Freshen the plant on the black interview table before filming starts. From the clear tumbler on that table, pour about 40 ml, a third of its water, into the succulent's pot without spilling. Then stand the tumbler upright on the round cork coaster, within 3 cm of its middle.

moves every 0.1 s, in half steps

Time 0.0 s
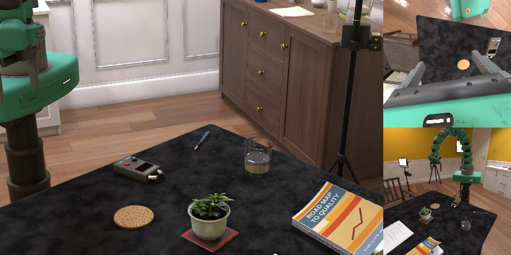C524 R395619567500600500541500591110e372513607

R500498500
R502498501
R507498502
R514500505500498500500
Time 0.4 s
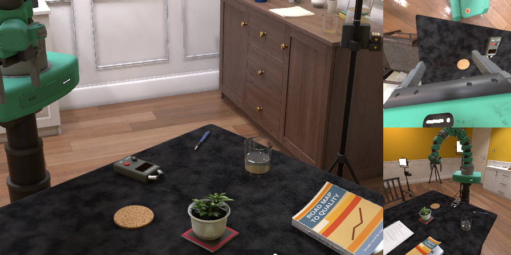C524 R395619568500600500541500591110e373513607

R522500504500496500500
R533502506501494502500
R543504507501494502500
R555506510501492502500
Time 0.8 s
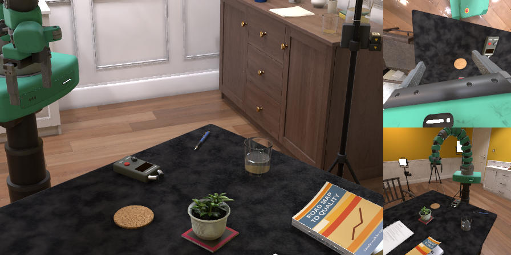C524 R404621569499600501537500593110e379514607

R563506510500492500500
R572508512500490500500
R580510513501488502500
R587510514501488502500
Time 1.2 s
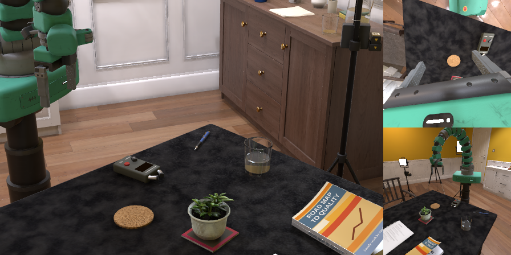C524 R420623572497600501530500596110e392516606

R589510513499488502500
R589510513498486501500
R589512515500486500500
R587512516500488500500
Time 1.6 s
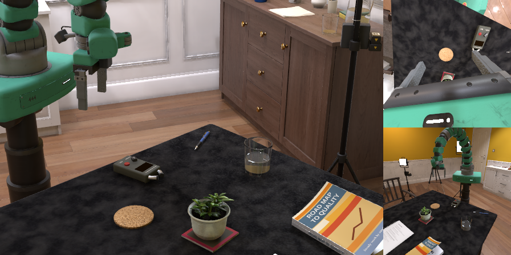C524 R437626575495600500521501598110e409519607

R589510515501488502500
R589508515501486502500
R591510513500486500500
R591512513500488500500
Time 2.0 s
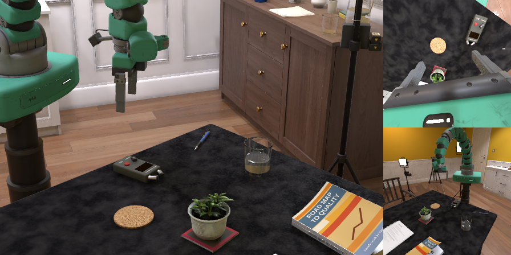C524 R456628578493600500512500599110e425524609

R589512513500488500500
R589510513500488500500
R587510514500488500500
R582508513498488501500
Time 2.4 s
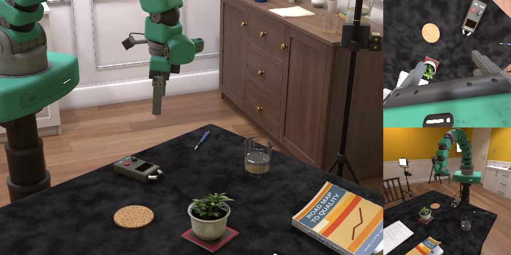C524 R478632582491600500501500600110e441531611

R574510513498488501500
R567506509500490500500
R554506508500492500500
R543506505499494498500
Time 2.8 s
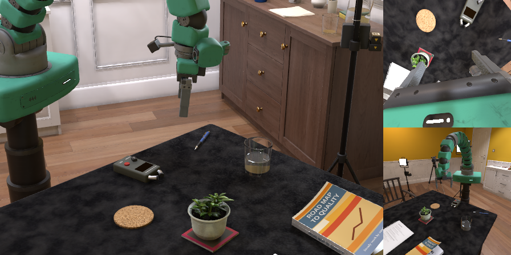C524 R491634584489599500494500600110e453538613

R533502506499496498500
R524500504500496500500
R515500502
R504498501
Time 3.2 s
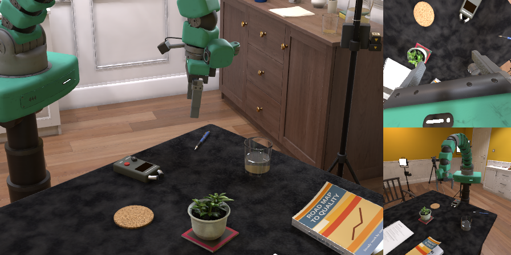C524 R496635585489599500492500600110e458541614

R500496500
hold
hold
hold
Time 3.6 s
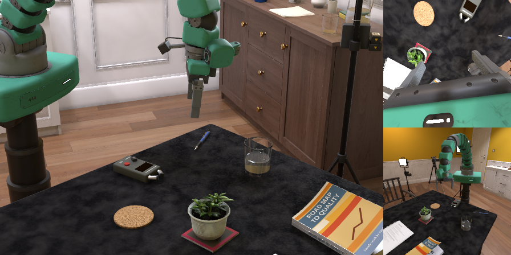C524 R496635585489599500492500600110e458541614

hold
hold
R496494501
hold
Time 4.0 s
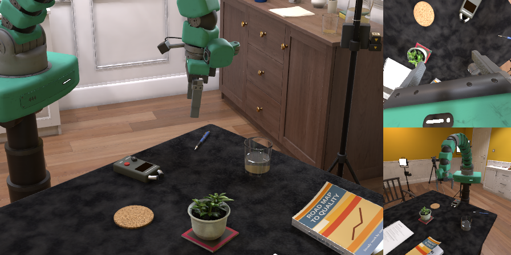C524 R496634585490599500492500600110e458541614

R496494501
hold
hold
R501496502
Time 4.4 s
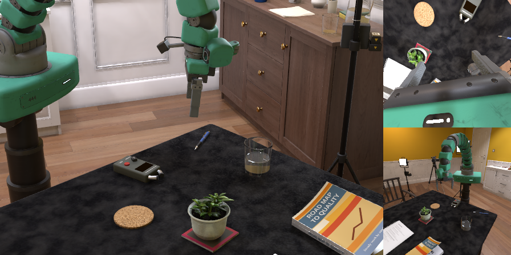C524 R496634585489599500492500600110e457541614

R501498504498498501500
R502498506498494501500
R503498510499494502500
R505500511497492505500
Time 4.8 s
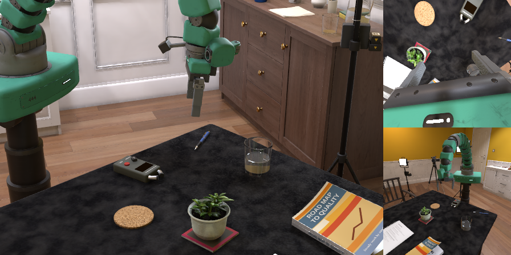C524 R497635586488599498489501599110e458541616

R506502515497490505500
R507502519497486505500
R506502521495484505500
R509504525496482507500
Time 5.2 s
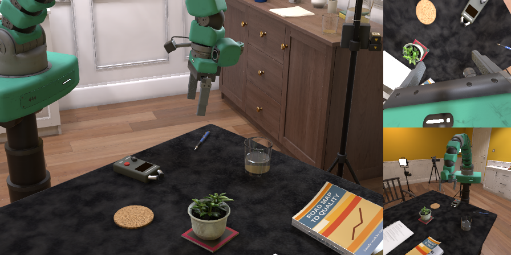C524 R498636590484599493478503597110e462542620

R509504526496482509500
R512506530494480510500
R513506532492476510500
R514506536492474510500
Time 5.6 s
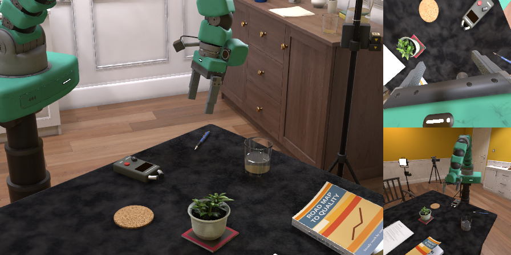C524 R501638596478597486462505592110e467545628

R517508539493472512500
R517508541493470512500
R518510543493470512500
R517510541491470513500
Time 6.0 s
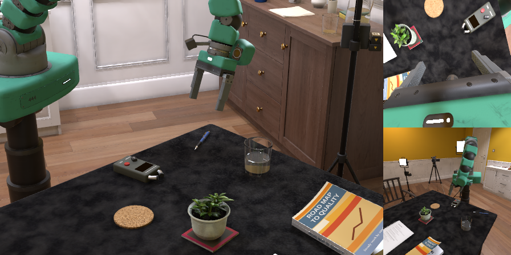C524 R505641605474593475442505581110e473548639

R517510541491470513500
R518510543493470514500
R516508543493470514500
R518508543491470513500
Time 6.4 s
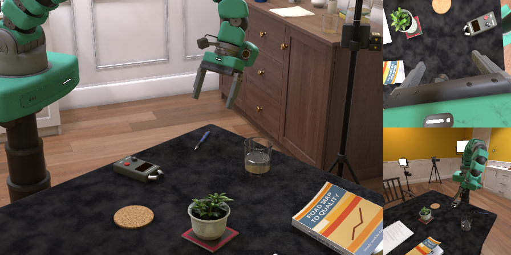C524 R508644613471589465426503568110e477553651

R518508545491470513500
R520508544491470511500
R522508542488470508500
R520508542485468504500
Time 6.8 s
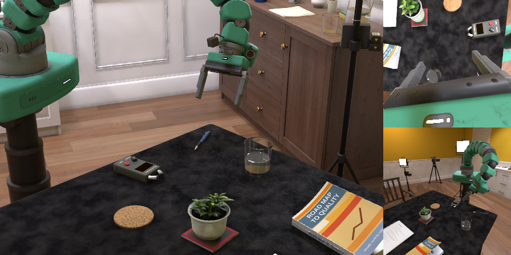C524 R513647624475583450412501547110e480559664

R522510542485468504500
R521510540484468502500
R523512537484468502500
R522514534484468502500
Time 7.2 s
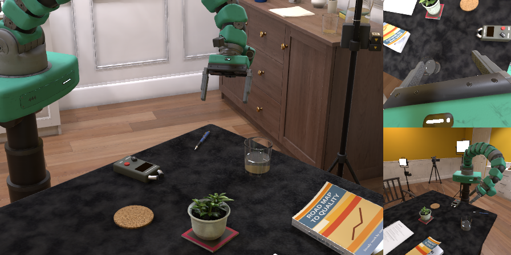C524 R518649631485576437404503527110e478564678

R522518529485468504500
R524522527485468504500
R525526524484468502500
R526530520484470502500
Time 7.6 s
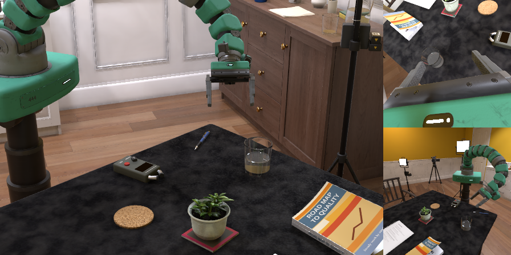C524 R524656638502566425400502500110e476572687

R525532514484470502500
R525534508486472502500
R524532504488474501500
R525534501491478498500
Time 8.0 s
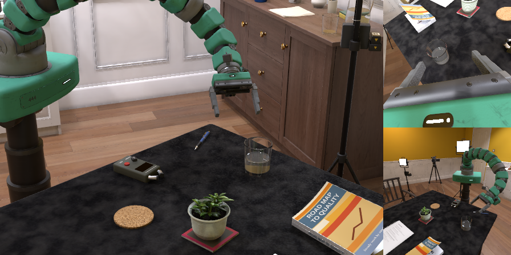C524 R529664639516558420402499480110e475582691

R522532498495482497500
R517530495495486497500e506526498
R515528494495488497500
R514524496496488499500
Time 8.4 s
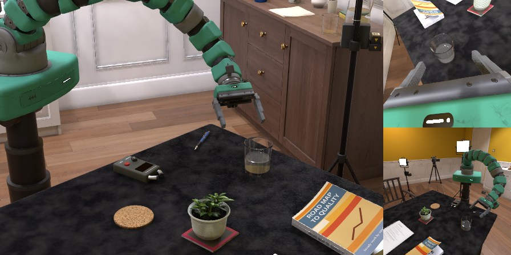C524 R533671638524555420404500471110e476589690

R511522493498490499500
R510516497499492498500
R508512498499494498500
R504506499
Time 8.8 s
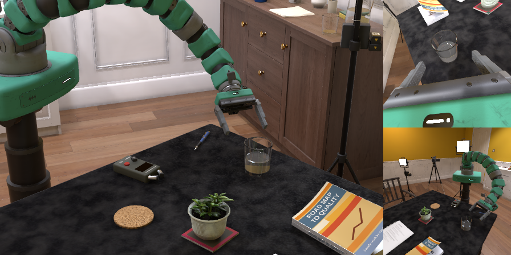C524 R535675637529554421406500466110e476594687

R501502498500498500500
hold
hold
hold
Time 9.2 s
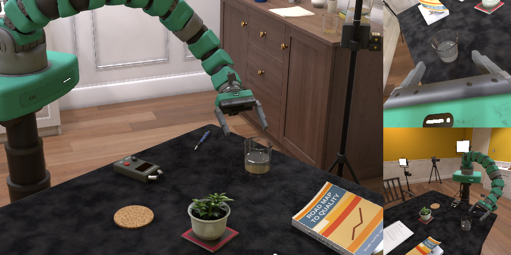C524 R536675637529554421406500465110e476594687

R499496498
R501498496
R502502491
R503504487
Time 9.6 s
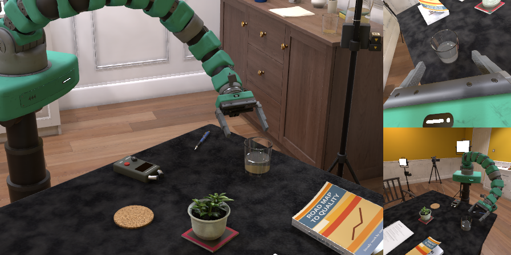C524 R536676636529554421406500465110e476595686

R505508482
R508510477
R509514473498498501500
R508518469
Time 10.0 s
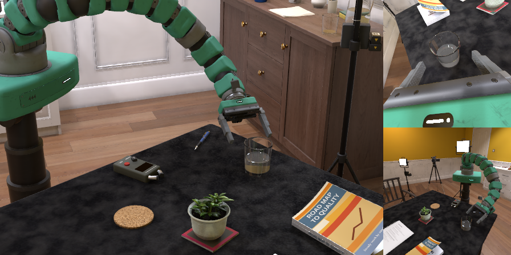C524 R538679630530553421406499465110e478598681

R510520466
R510518466
R510516468
R508516469
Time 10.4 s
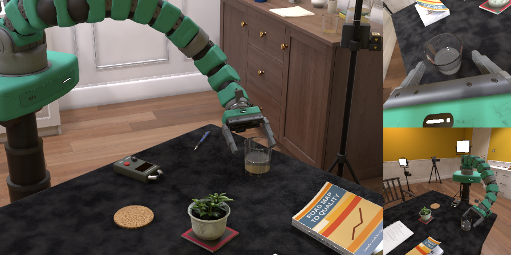C524 R541684623529553420406499465110e480603674

R509516471
R508512475
R507508479
R505504486
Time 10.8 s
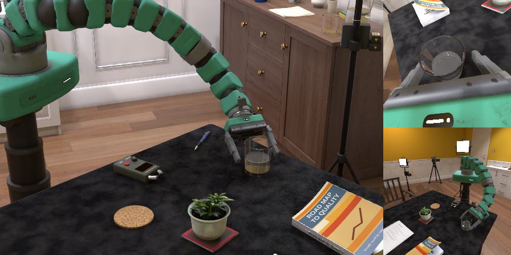C524 R542688618529553421406499465110e482607669

R502500491499500498500
R503498495
R501498498
hold
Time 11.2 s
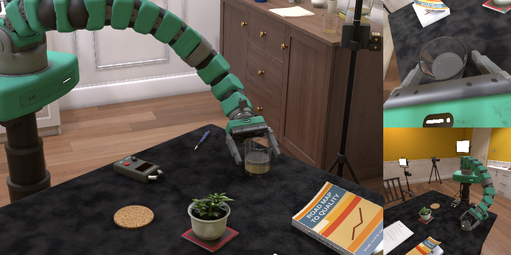C524 R543688617530553420406500465110e482609668

hold
hold
R498496501500500500460
R498496501500500500460
R498496501500500500460
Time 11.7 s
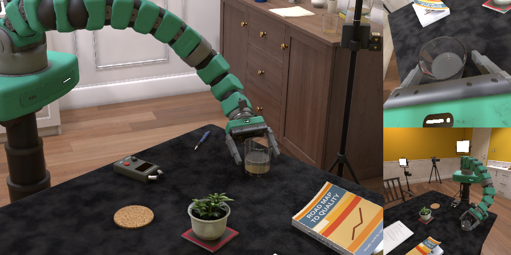C524 R543688617530553420406500465095e482609668

R498496501500500500460
R498496501500500500490
R498496501500500500490
R498496501500500500490
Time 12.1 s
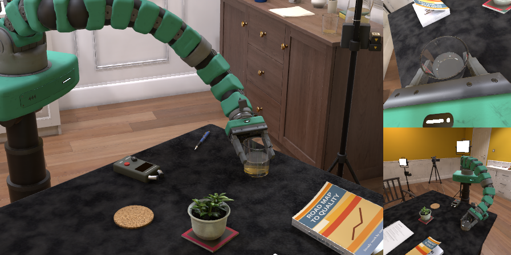C524 R543688617530553420406499465076e482608668

hold
hold
hold
hold
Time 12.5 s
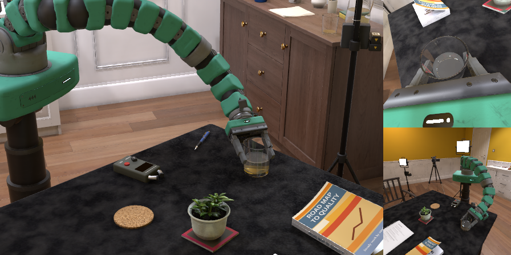C524 R543688617530553420407499465076e482609668

hold
R498492501
R498488501
R500484500
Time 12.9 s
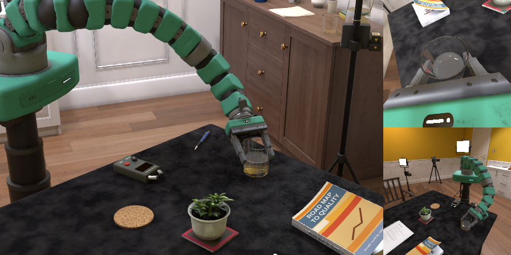C524 R543688617530553421406499465076e482608668

R500478500499500498500
R498474499
R498470499
R496470499500502500500
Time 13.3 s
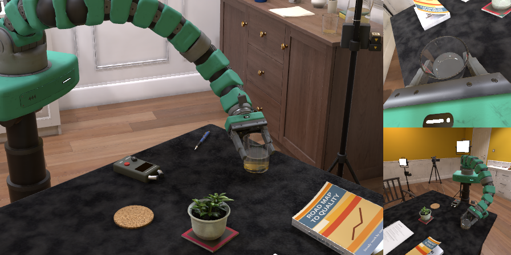C524 R543684616530553421407500464076e482604668

R494470500
R493470498
R492472494
R491472488
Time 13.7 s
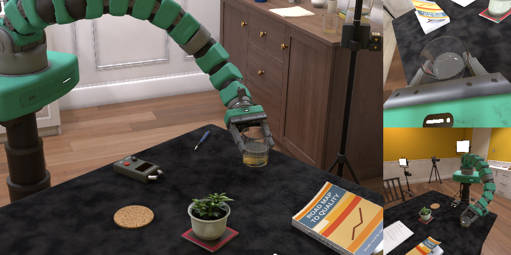C524 R542679616530553421406500465076e481599670

R485472483
R482470478
R478470471
R472470466
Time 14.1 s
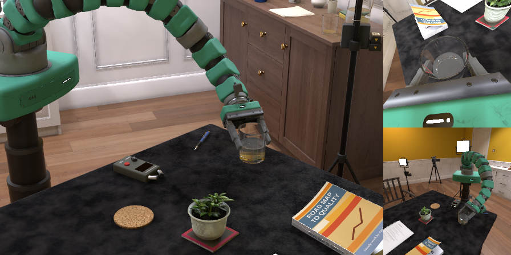C524 R538674611530553421406500465076e479593669

R469474463
R469476463
R468478459
R468482459
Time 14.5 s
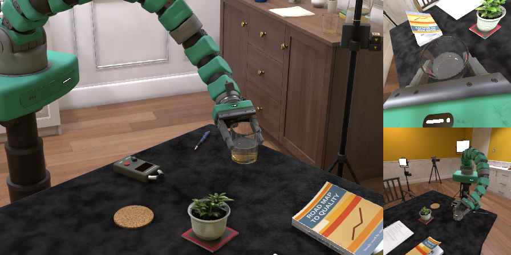C524 R533670603530553421406500465076e476587666

R471488462
R470490467
R468490467
R468490467502500501500
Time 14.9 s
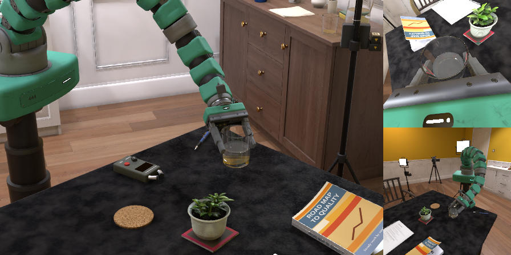C524 R526669594530553421406500465076e473585663

R466490466
R464490468504502501500
R465492470505502503500
R464492466505502503500
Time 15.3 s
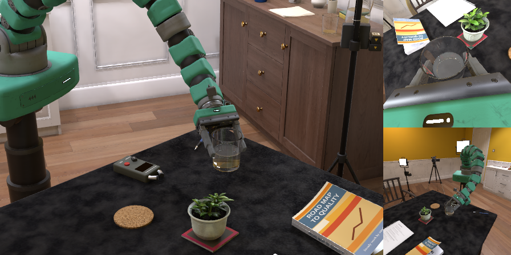C524 R519668587529556422406500465076e470582659

R464490468504500501500
R467490472506500500500
R469490469507500502500
R471494469507500504500
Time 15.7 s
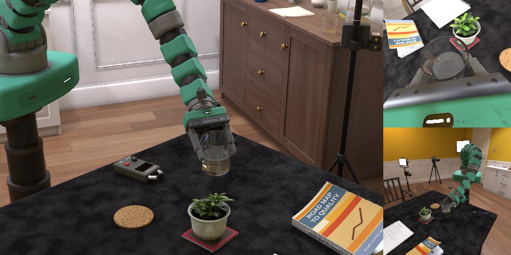C524 R513667581529559425406501465076e467579655

R473492470507502504500
R478490471507502504500
R481492470509500504500
R483492469511500503500
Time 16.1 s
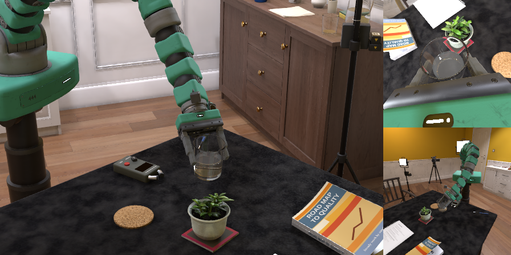C524 R507667573526566429406500465076e466575647

R483492469514500505500
R482494472516500506500
R482498474518500505500
R485498477521500507500
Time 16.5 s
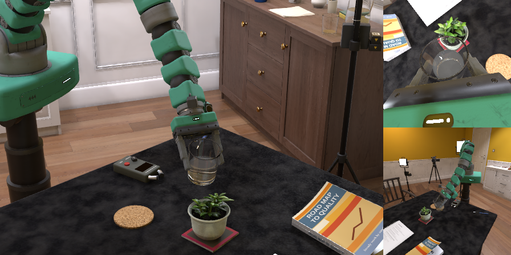C524 R504667567523574437406500465076e465569634

R485498477521500507500
R487500481519500507500e480480425
R489500482518500505500
R493494481518500505500
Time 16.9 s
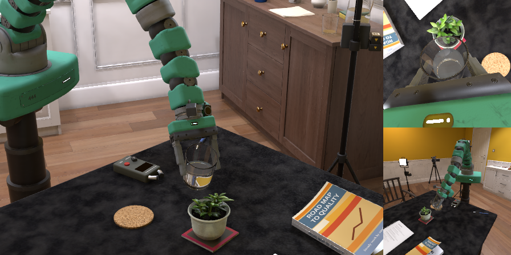C524 R502668563519584449406500465076e461563617

R490496480519500507500
R494502487516500506500
R496502486514500507500
R497500490512500507500
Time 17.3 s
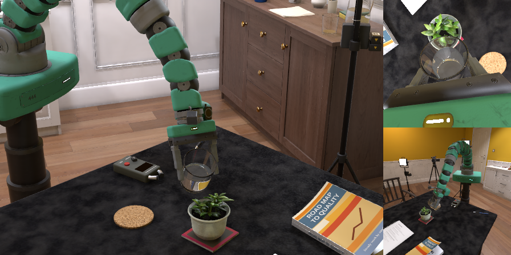C524 R500670559515590460406500466076e456565606

R499496490512500505500
R500498494511500503500
R502496491509500502500
R501498496507498504500
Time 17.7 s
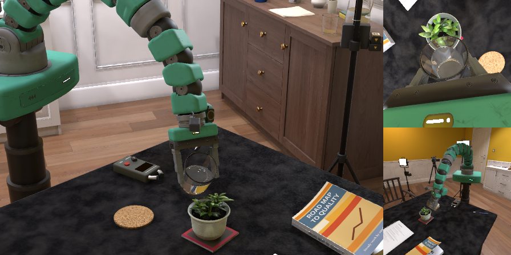C524 R500671557511594469406500466076e457567604

R501498498507498502500
R501496498504500501500
R499496498504500501500
R498494501502500501500
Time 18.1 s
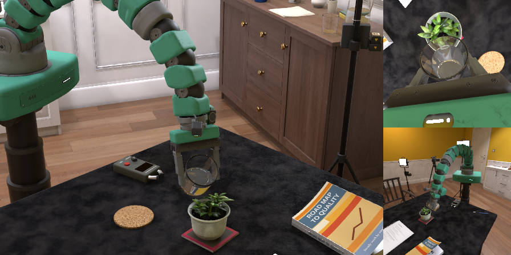C524 R501671556510596473406500465076e458569603

R498494501
hold
hold
hold
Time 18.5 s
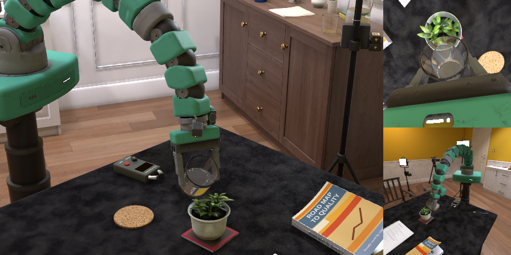C524 R501672556510596474406500465076e458569603

hold
hold
hold
hold
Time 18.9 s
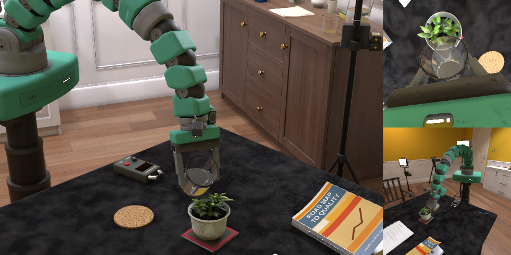C524 R501671556510596474406500465076e458569603

hold
hold
R498492501504500501500
R498492501507500502500
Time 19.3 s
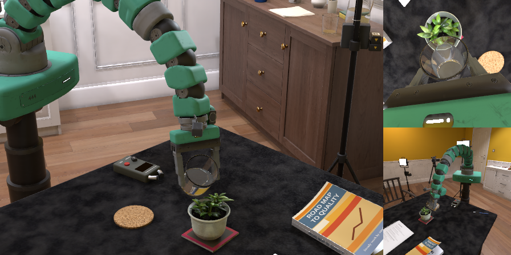C524 R500671556509596475406500465076e458569602

R500492500507500502500
R501492502507498502500
R499492502509500504500
R499492504512500505500
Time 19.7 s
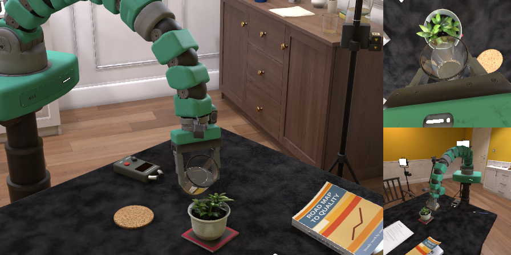C524 R500671556507598481406500465077e459571601

R501492502509500504500
R501494502509500502500
R501494502507500502500
R501494502507500502500
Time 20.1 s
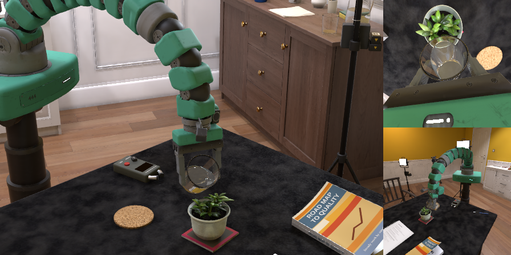C524 R501671556505599487406500465077e461573600

R501490502504500501500
R500490500502500501500
R499492502502500501500
R498494501
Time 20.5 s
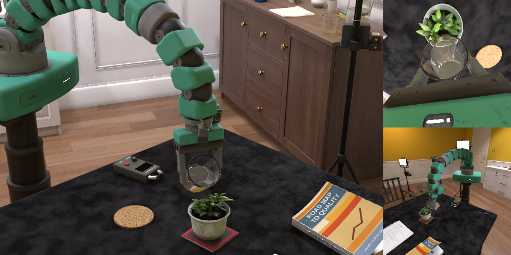C524 R501670556503599490406500465076e461574599

R496494501502500501500
R499492502504500501500
hold
R499494502502500501500
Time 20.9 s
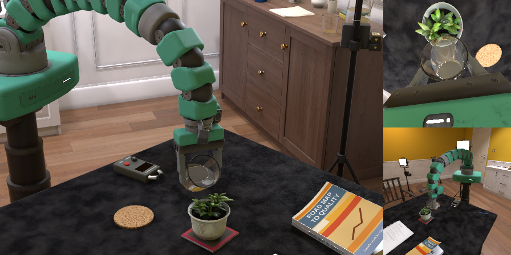C524 R501670557503600493406500465076e462574599

R498494501
R499492498502500501500
hold
R498492501502500499500
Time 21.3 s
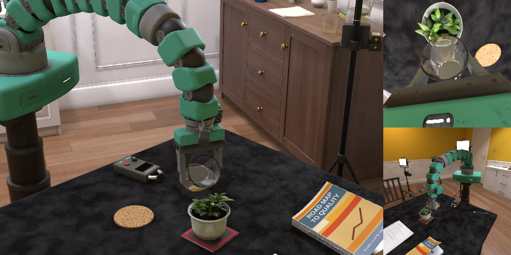C524 R501670556502600494406499465076e462575598

R497492503504500501500
hold
R498494501502500501500
hold
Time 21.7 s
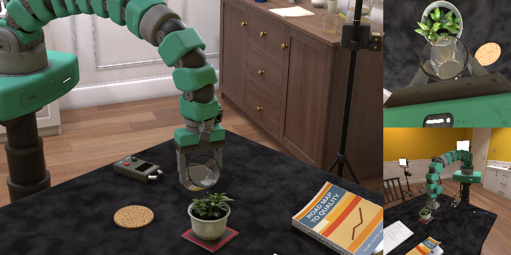C524 R501670557501600496406499465076e463576598

R500492500502500499500
R500492500504500501500
R498492501
R498492501502500501500
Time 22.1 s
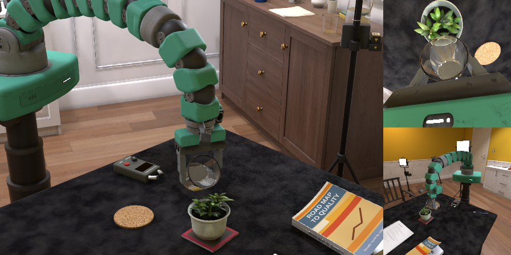C524 R501670556500600498406500465076e463577597

hold
R498492501502500499500
R498492501504500499500
R498492501504500501500
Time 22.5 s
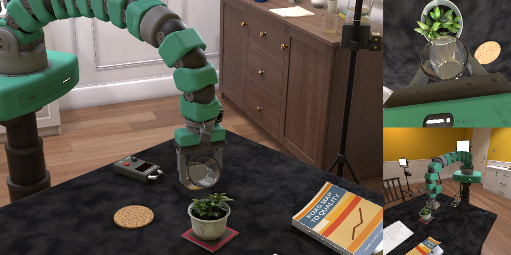C524 R501669557500600500406500465076e463577596

hold
R499494502502500501500
hold
R498494501
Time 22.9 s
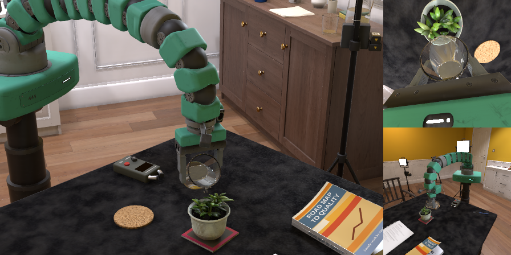C524 R501669556499600502406500465076e463578596

hold
hold
hold
hold
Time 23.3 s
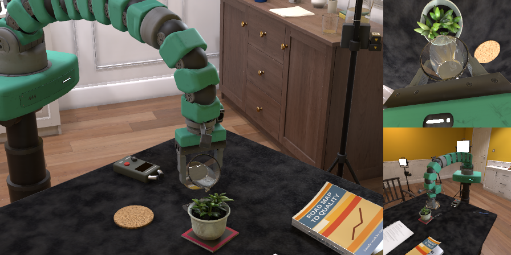C524 R501669556499600502406500465076e463579596

hold
hold
hold
hold
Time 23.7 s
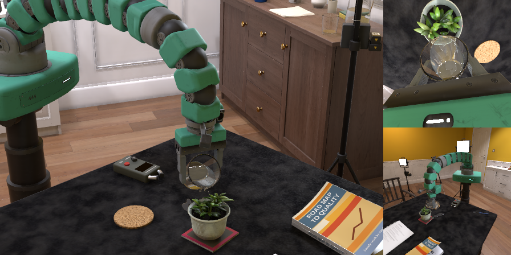C524 R501669556499600502406500465076e463579596

hold
hold
hold
hold
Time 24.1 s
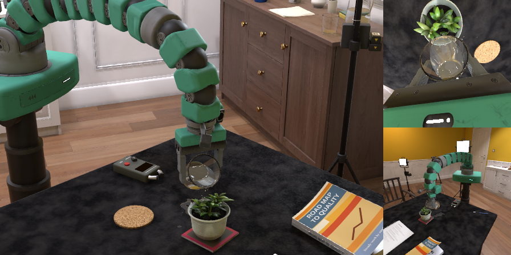C524 R501669556499600502406500465076e463579596

hold
hold
hold
hold
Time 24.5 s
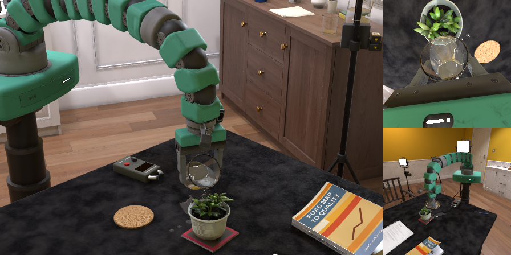C524 R501669556499600502406500465076e463579596

hold
hold
hold
hold
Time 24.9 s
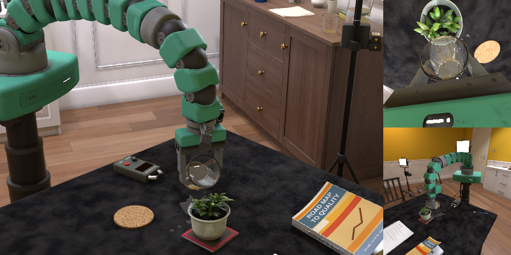C524 R501669556499600502406500465076e463579596

hold
hold
hold
hold
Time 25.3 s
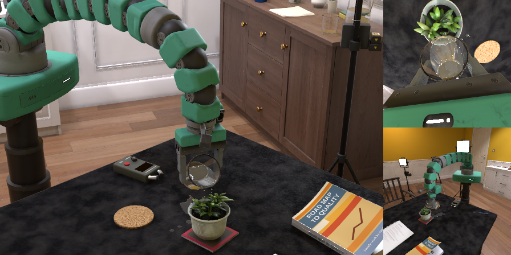C524 R501669556499600502406500465076e463579596

R499494502498500501500
R497496503493500498500
R497496503491500496500
R494496500487500497500
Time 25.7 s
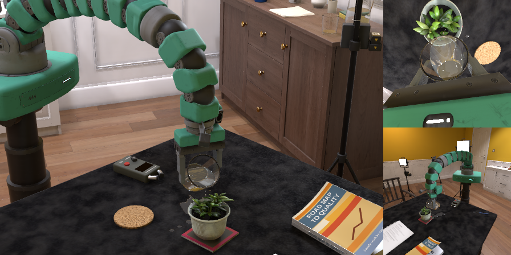C524 R501670557500600498406500465077e463576597

R494496500485500498500
R493496504487498497500
R494496502487498499500
R490496503490496503500
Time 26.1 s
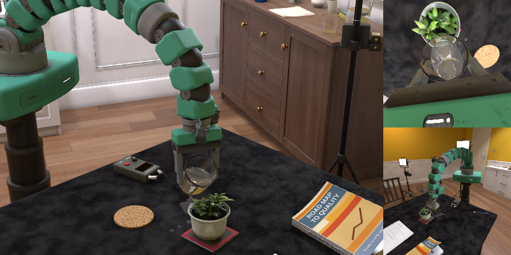C524 R499671557502599487407497464076e461572600

R490494501491496505500
R484496500489494507500
R483498498488494509500
R483496492489492511500
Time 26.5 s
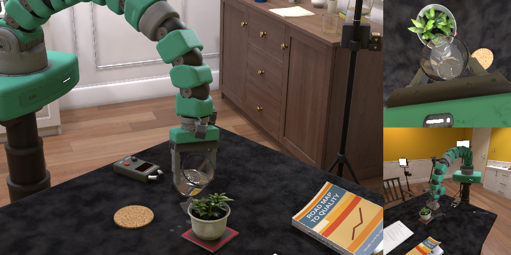C524 R497672557498598479409489461076e461571602

R481498491489492513500
R481498493487492514500
R481498493487492514500
R481496493489492511500
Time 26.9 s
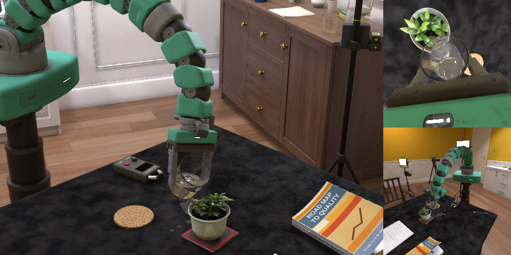C524 R493672554490595470413477457076e464572605

R481496493489494511500
R484494494489494511500
R488496493489494511500
R485498492488494509500
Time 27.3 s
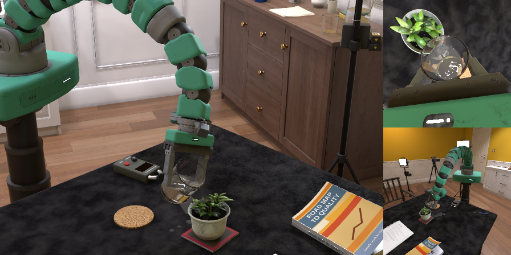C524 R490673553484591461417466455076e465572607

R485498492488494509500
R488498493488496509500
R490498492489496507500
R492498494491496505500
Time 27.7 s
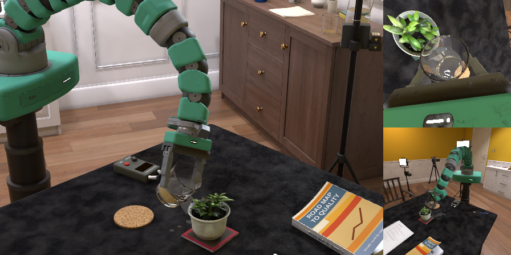C524 R488674551480586452421457455076e467574609

R492496494493496504500
R497496497495498504500
R498494499496500501500
R498492501496500501500
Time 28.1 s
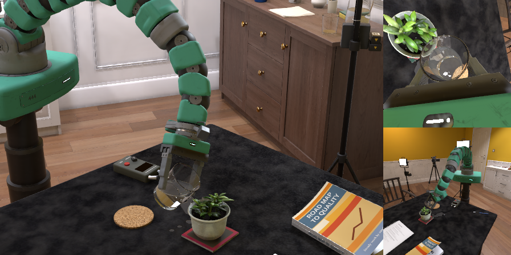C524 R487674550480583448423454456076e467576610

hold
hold
R498494501
hold
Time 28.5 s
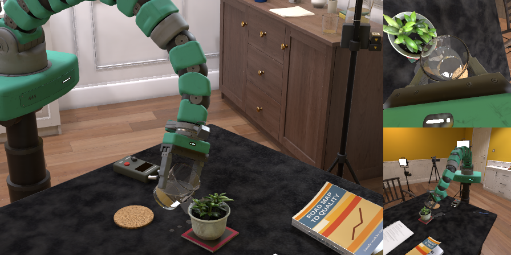C524 R487674549479583448423453456076e468576610

hold
hold
hold
hold
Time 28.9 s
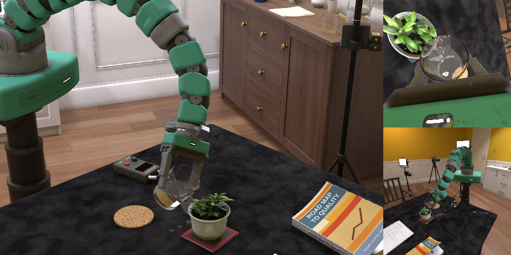C524 R487674549479583448423453456076e468576610

hold
hold
hold
hold
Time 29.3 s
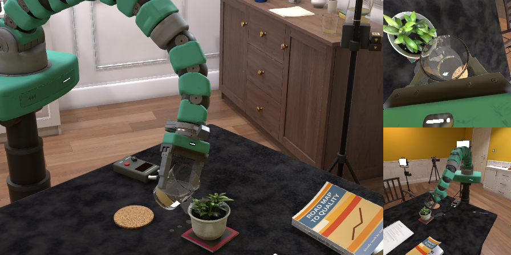C524 R487674549479583448423453456076e468576610

hold
hold
R498492499501498504500
R496488495503498510500
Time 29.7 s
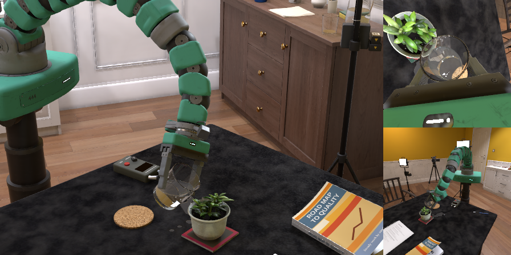C524 R487674549479583448424452456076e468576610

R497484490503496518500
R499482490500494523500e524528512
R504480491502494529500
R504476493505496534500
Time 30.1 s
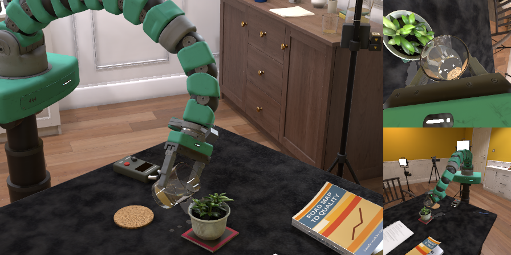C524 R486672547469580449432444453076e472581611

R505478495508498535500
R504482499507498533500
R501486502507498527500
R501488502505498517500
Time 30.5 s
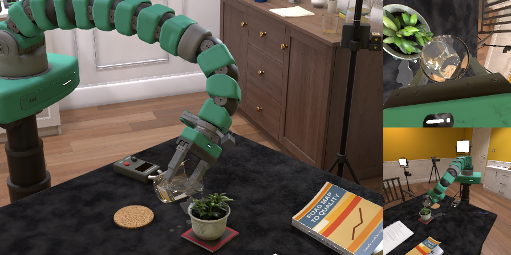C524 R487668546449573454449432447077e480592612

R501492502501500512500
R500490500500500508500
R500492500502500508500
R499492502502500508500
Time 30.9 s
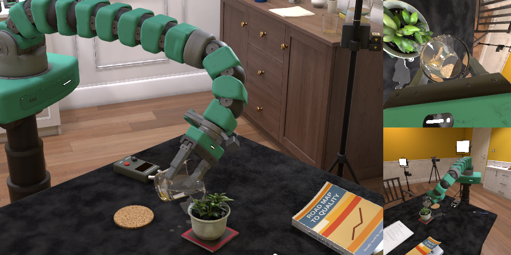C524 R488667546444570455454429446076e482598612

R498494501502500506500
R498492501499500504500
R498492501499500504500e500506494
R500492500
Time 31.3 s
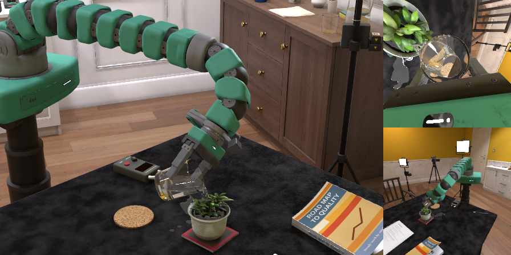C524 R488667546442568456457428446076e482601612

R498496499498500492500
R498500501495500481500
R495504504494500477500
R497508503492500471500
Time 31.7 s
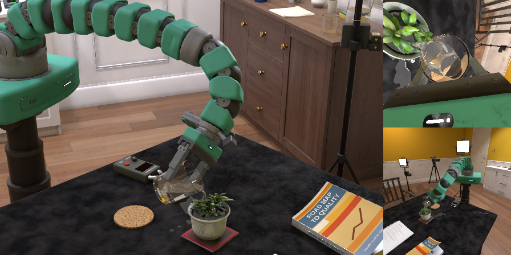C524 R487669546449572453450431448076e479593611

R499508504491500467500
R493504506490500463500
R494504508492500463500
R493500512493502467500
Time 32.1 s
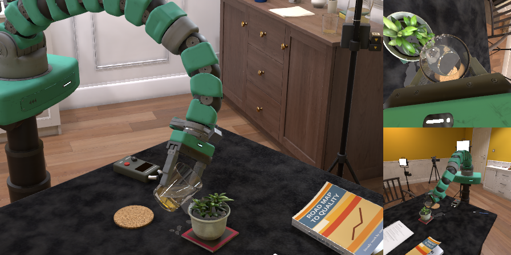C524 R487672547470579446433443453076e471579611

R492500510497502472500
R492498508499502480500
R493494506498502486500
R497494503500502492500
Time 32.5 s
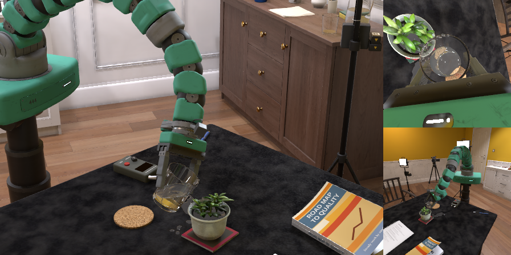C524 R486673549483582445424454455076e465574610

hold
R498494501500500500500
hold
hold
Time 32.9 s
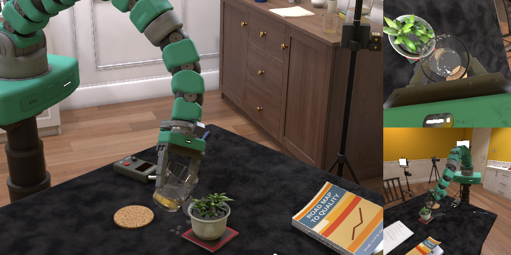C524 R486673549484582445423455455076e465573610

hold
hold
hold
hold
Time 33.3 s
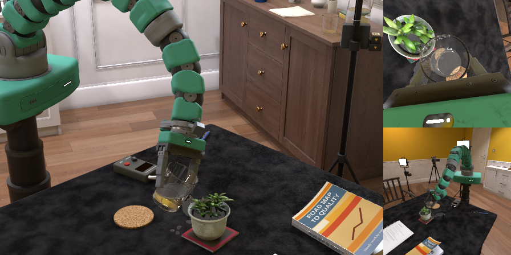C524 R486673549484582445423455455076e465573610

hold
hold
hold
hold
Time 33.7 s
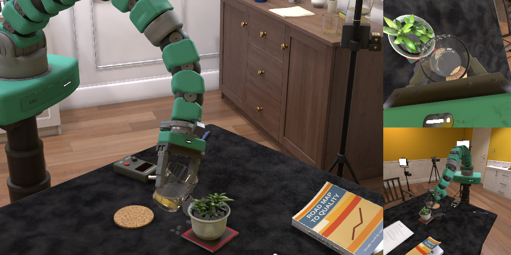C524 R486673549484582445423455455076e465573610

hold
hold
hold
hold
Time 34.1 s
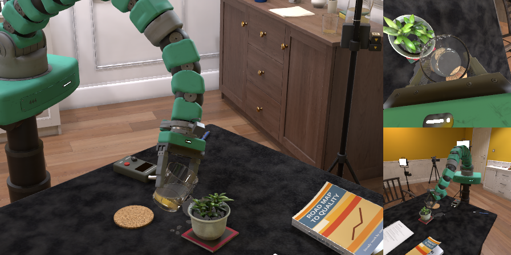C524 R486673549484582445423455455076e465573610

hold
hold
hold
hold
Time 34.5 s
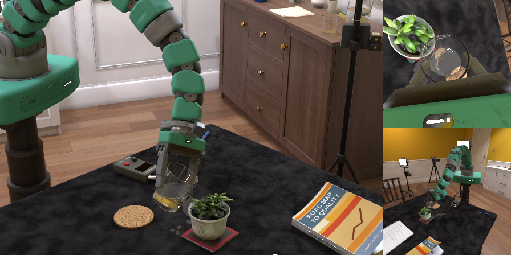C524 R486673549484582445423455455076e465573610

hold
hold
hold
hold
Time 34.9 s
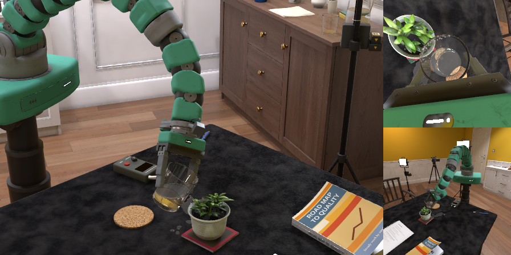C524 R486673549484582445423455455076e465573610

hold
hold
hold
hold
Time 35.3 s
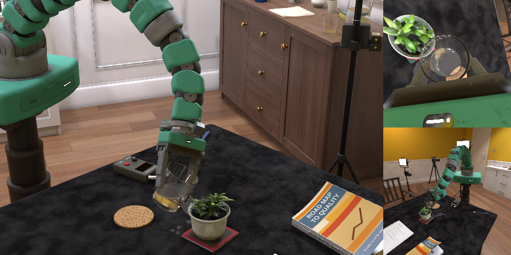C524 R486673549484582445423455455076e465573610

hold
hold
hold
hold
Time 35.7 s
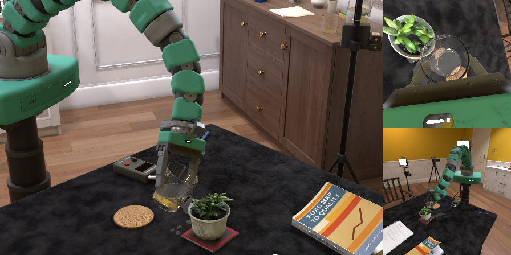C524 R486673549484582445423455455076e465573610

hold
hold
hold
hold
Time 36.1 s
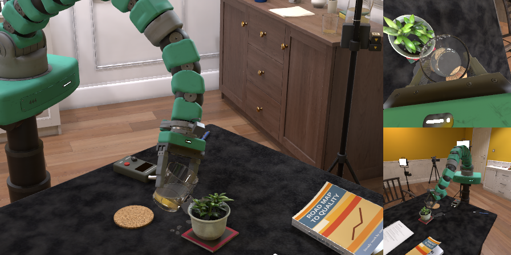C524 R486673549484582445423455455076e465573610

hold
hold
hold
hold
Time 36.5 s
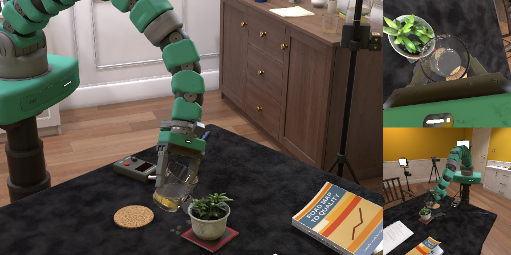C524 R486673549484582445423455455076e465573610

hold
hold
hold
R499488496499498504500
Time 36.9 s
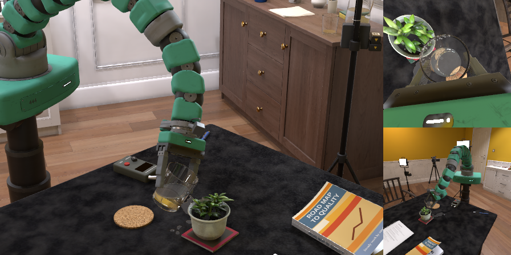C524 R486673549484582445423455455076e465573610

R499482488499494511500
R501476479496490516500
R503474472495488520500
R504474468493486527500
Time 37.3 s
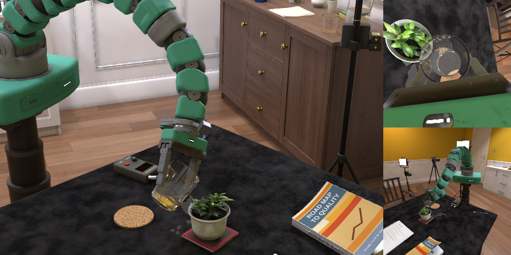C524 R486669544479579443432446451076e466574609

R502476468492486531500
R505478474492488533500
R502484479491492536500
R506484484489494536500
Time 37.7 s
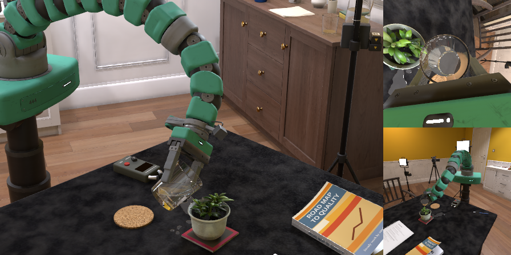C524 R487665538465569437451429449076e473582610

R504486493490496538500
R504482499490498538500
R504482501489500536500
R501484502493500527500
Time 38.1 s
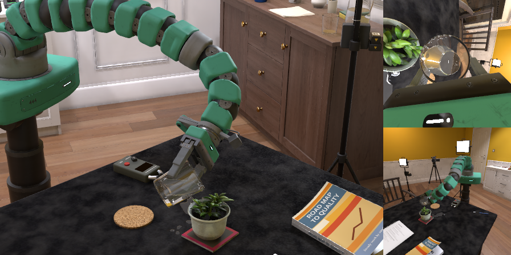C524 R488663537449554432473416454076e480596614

R498490501496500516500
R498490499
R496498501499500498500
R494504502502500485500
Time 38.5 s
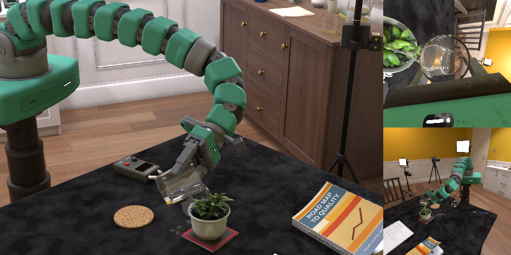C524 R488663537447549431478414455076e481600615

R494506500506500469500
R494504500508500462500
R491506506508500462500
R491502511508502462500
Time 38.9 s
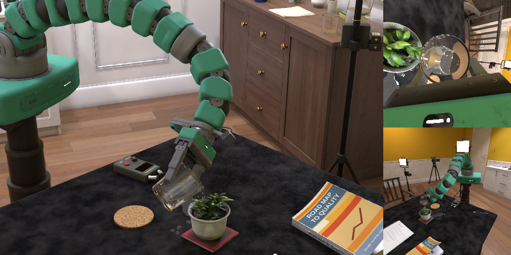C524 R487665537459562433461422451076e475586612

R487500514510506462500
R485496514509508464500
R483498513508510467500
R483500513507508471500
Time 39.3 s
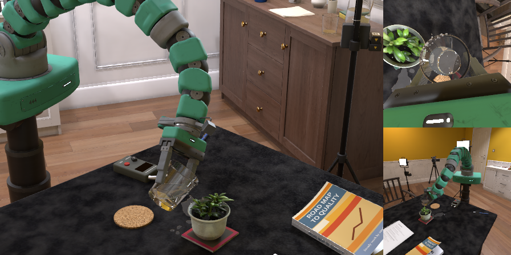C524 R484667540477576439437441449076e466574608

R486498508504506476500
R488496508504504482500
R488494503503502489500
R494496502
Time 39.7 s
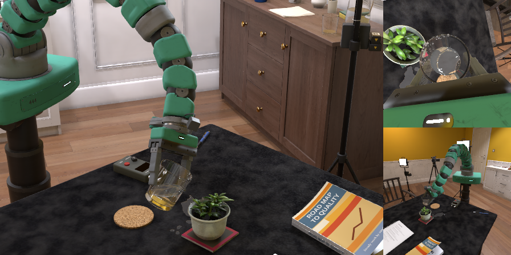C524 R482667542487581442428452450076e460569606

hold
hold
hold
hold
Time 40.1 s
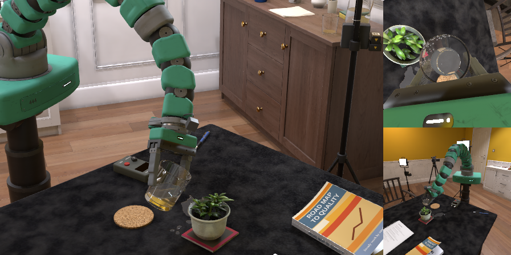C524 R482667541487581443428453450076e460569606

hold
hold
hold
hold
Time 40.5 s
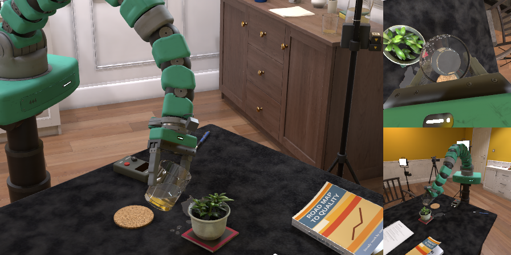C524 R482667541487581442428452450076e460569606

hold
hold
hold
hold
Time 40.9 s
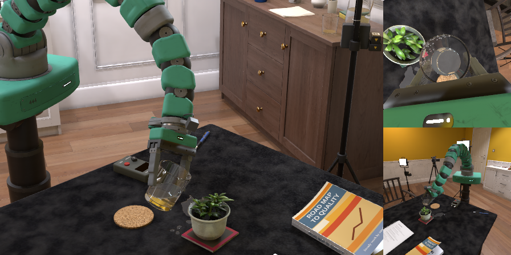C524 R482667541487581442428452450076e460569606

hold
hold
hold
hold
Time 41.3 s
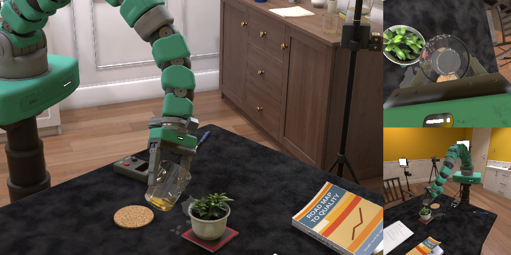C524 R482667541487581442428452450076e460569606

hold
hold
hold
R499494502
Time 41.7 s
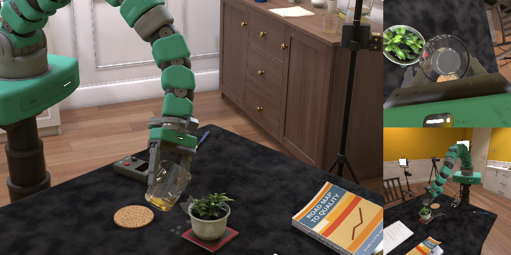C524 R482667541487581442428452450076e460569606

R497494503499500498500
R495494504499500496500
R493494504501500496500
R493494506500502494500
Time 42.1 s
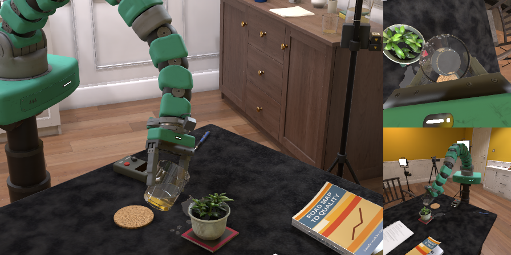C524 R481668542489581443427454450076e458568606

R492494508500502492500
R488496509502502491500
R484496511504502491500
R483498513503502489500
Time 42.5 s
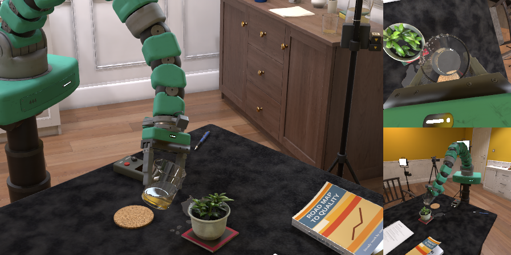C524 R479668544494582443423460450076e455565606

R483498515503502487500
R483500513502502485500
R478502516504502484500
R480502518504502482500
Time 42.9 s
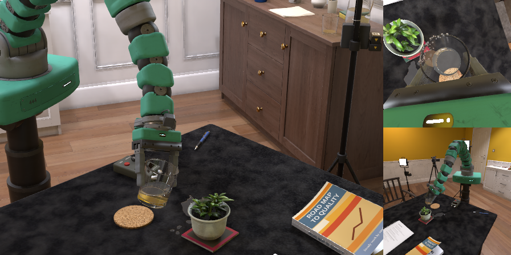C524 R475669547502583445419469450076e451563608

R478502518504504482500
R476508519504504484500
R480510518504502484500
R478512518504502484500
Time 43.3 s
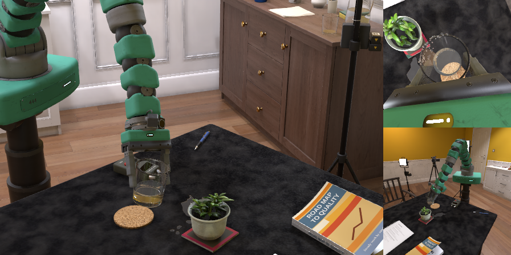C524 R471671551512584447415481451076e450564614

R476512519504504484500
R476514517503504487500
R478518516503502489500
R478522518502500491500e494544539
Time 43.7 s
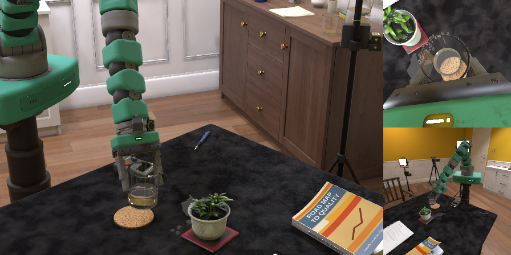C524 R467674554518584449412490453076e448571623

R478522518502500491500
R480520518500502494500e495536526
R481518515500502494500
R485512512501502496500
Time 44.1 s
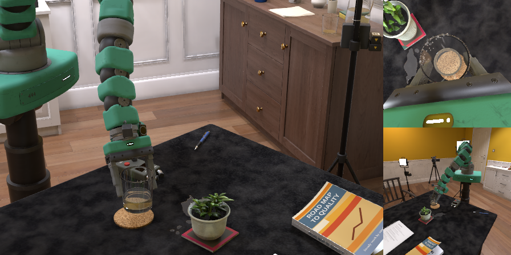C524 R462680557523583449411496454076e447579630

R488512509501500496500e499522511
R494506508501500496500
R493502506
R493498504
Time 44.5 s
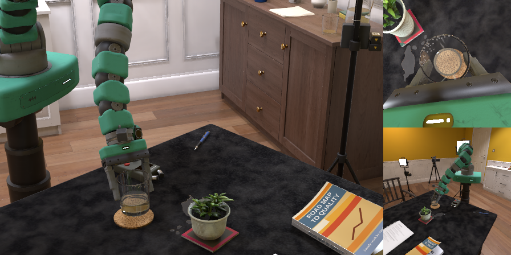C524 R461683559525583450411499454076e447583631

R495500504
hold
R499496502499500498500
hold
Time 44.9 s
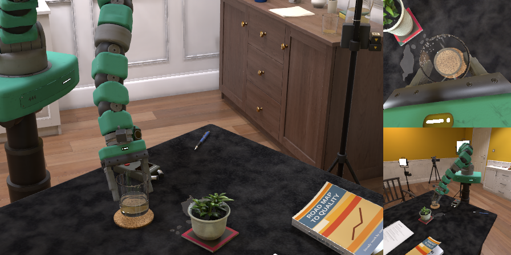C524 R460683559525583450411499454076e447583632

R498494501
hold
hold
R498496501
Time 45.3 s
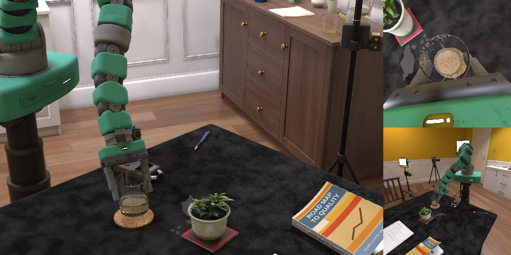C524 R460683559526582450411499454076e447583631

R498498501e502496491
R498500501
R498502501501500502500
R498502501e504500491
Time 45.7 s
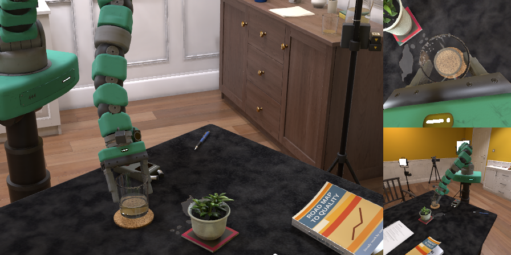C524 R460685559525583450411499454076e447583630

R498504501499500502500
R498504501e503506495
R500504500
R498506501e502504493
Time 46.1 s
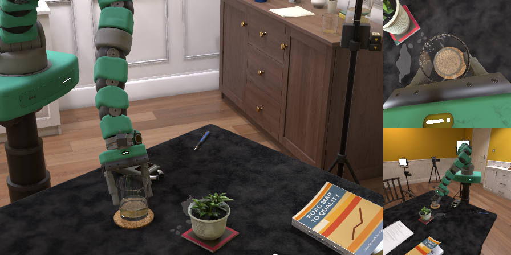C524 R460687559524583449411498454076e448584629

R499504502498500501500
R499498502499500502500
R498500501e501496487
hold
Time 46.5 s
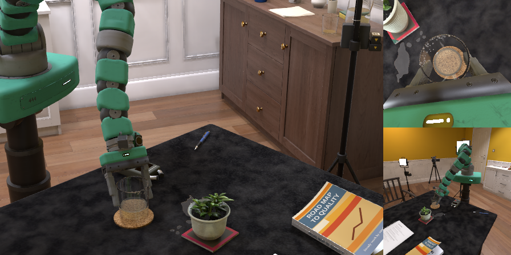C524 R460688559524583449411497454076e448584628

hold
hold
hold
R501500502
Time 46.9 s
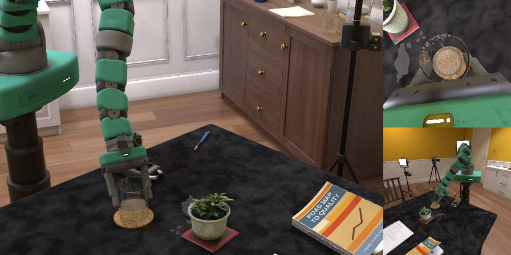C524 R460688559524582449411497454076e448584628

R500502500500500500533
hold
hold
R501498502
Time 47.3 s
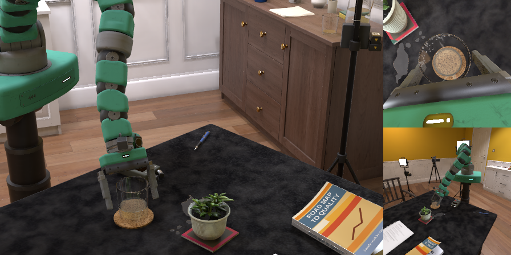C524 R460689559523582449411497454109e448585628

hold
R499494502e504490491
R497490505
R496484507
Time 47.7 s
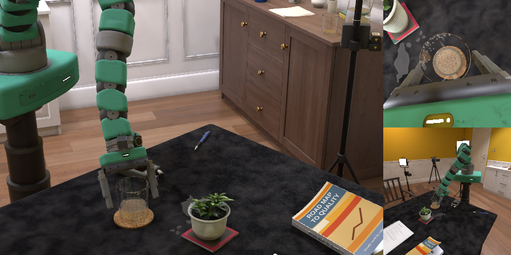C524 R460688560524582449411497454109e449584627

R494478508
R491472513
R493466519
R493458521
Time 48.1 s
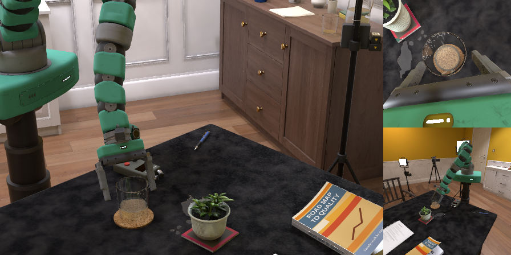C524 R458683562524583449411497454109e449579630

R493450521
R489446522
R492444523
R493442519
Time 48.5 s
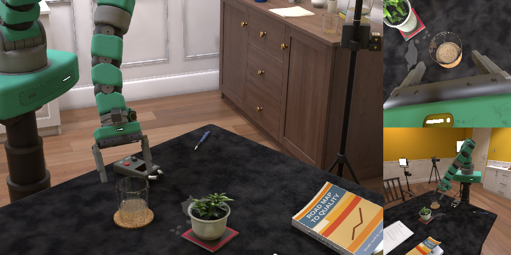C524 R456673567524582449411497454109e448569635

R492440515
R492442515
R493440514
R495440512
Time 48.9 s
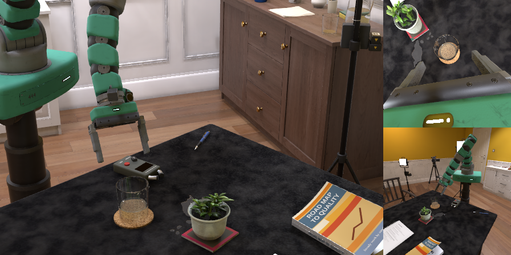C524 R454662570524583449411497454109e444557638

R494444508
R495450505
R497456505e472450495
R497466505
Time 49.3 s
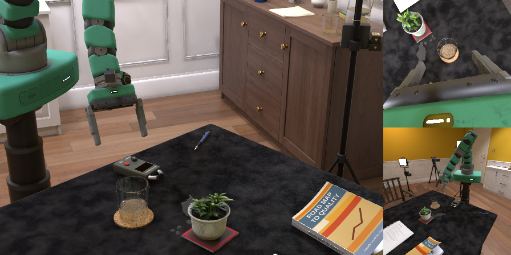C524 R453651572524582449411497454109e439545639

R497472503
R496478501
R498486501
hold
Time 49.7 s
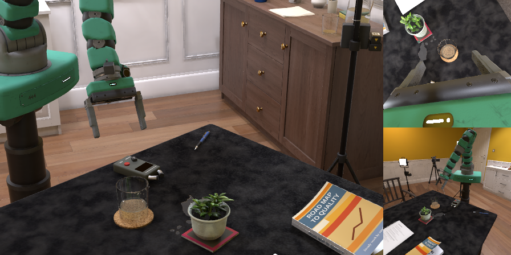C524 R453647573524583449411497454109e436541638

hold
hold
hold
hold
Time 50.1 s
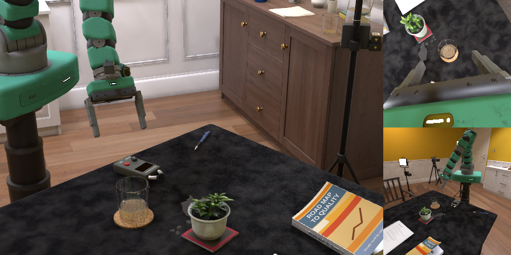C524 R453646573524583449411497454109e436541639

hold
hold
hold
hold
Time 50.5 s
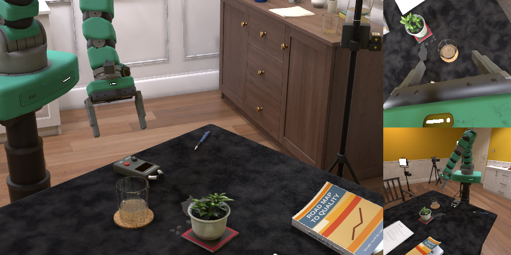C524 R453646573524583449411497454109e436541639

hold
hold
hold
hold
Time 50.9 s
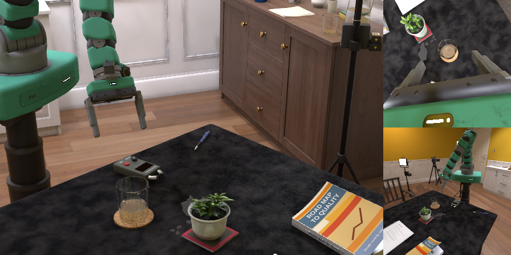C524 R453646573524583449411497454109e436541639

hold
hold
hold
hold
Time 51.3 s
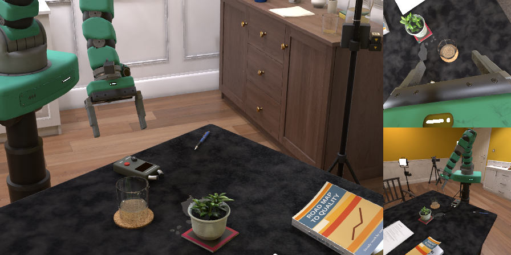C524 R453646573524583449411497454109e436541639

done
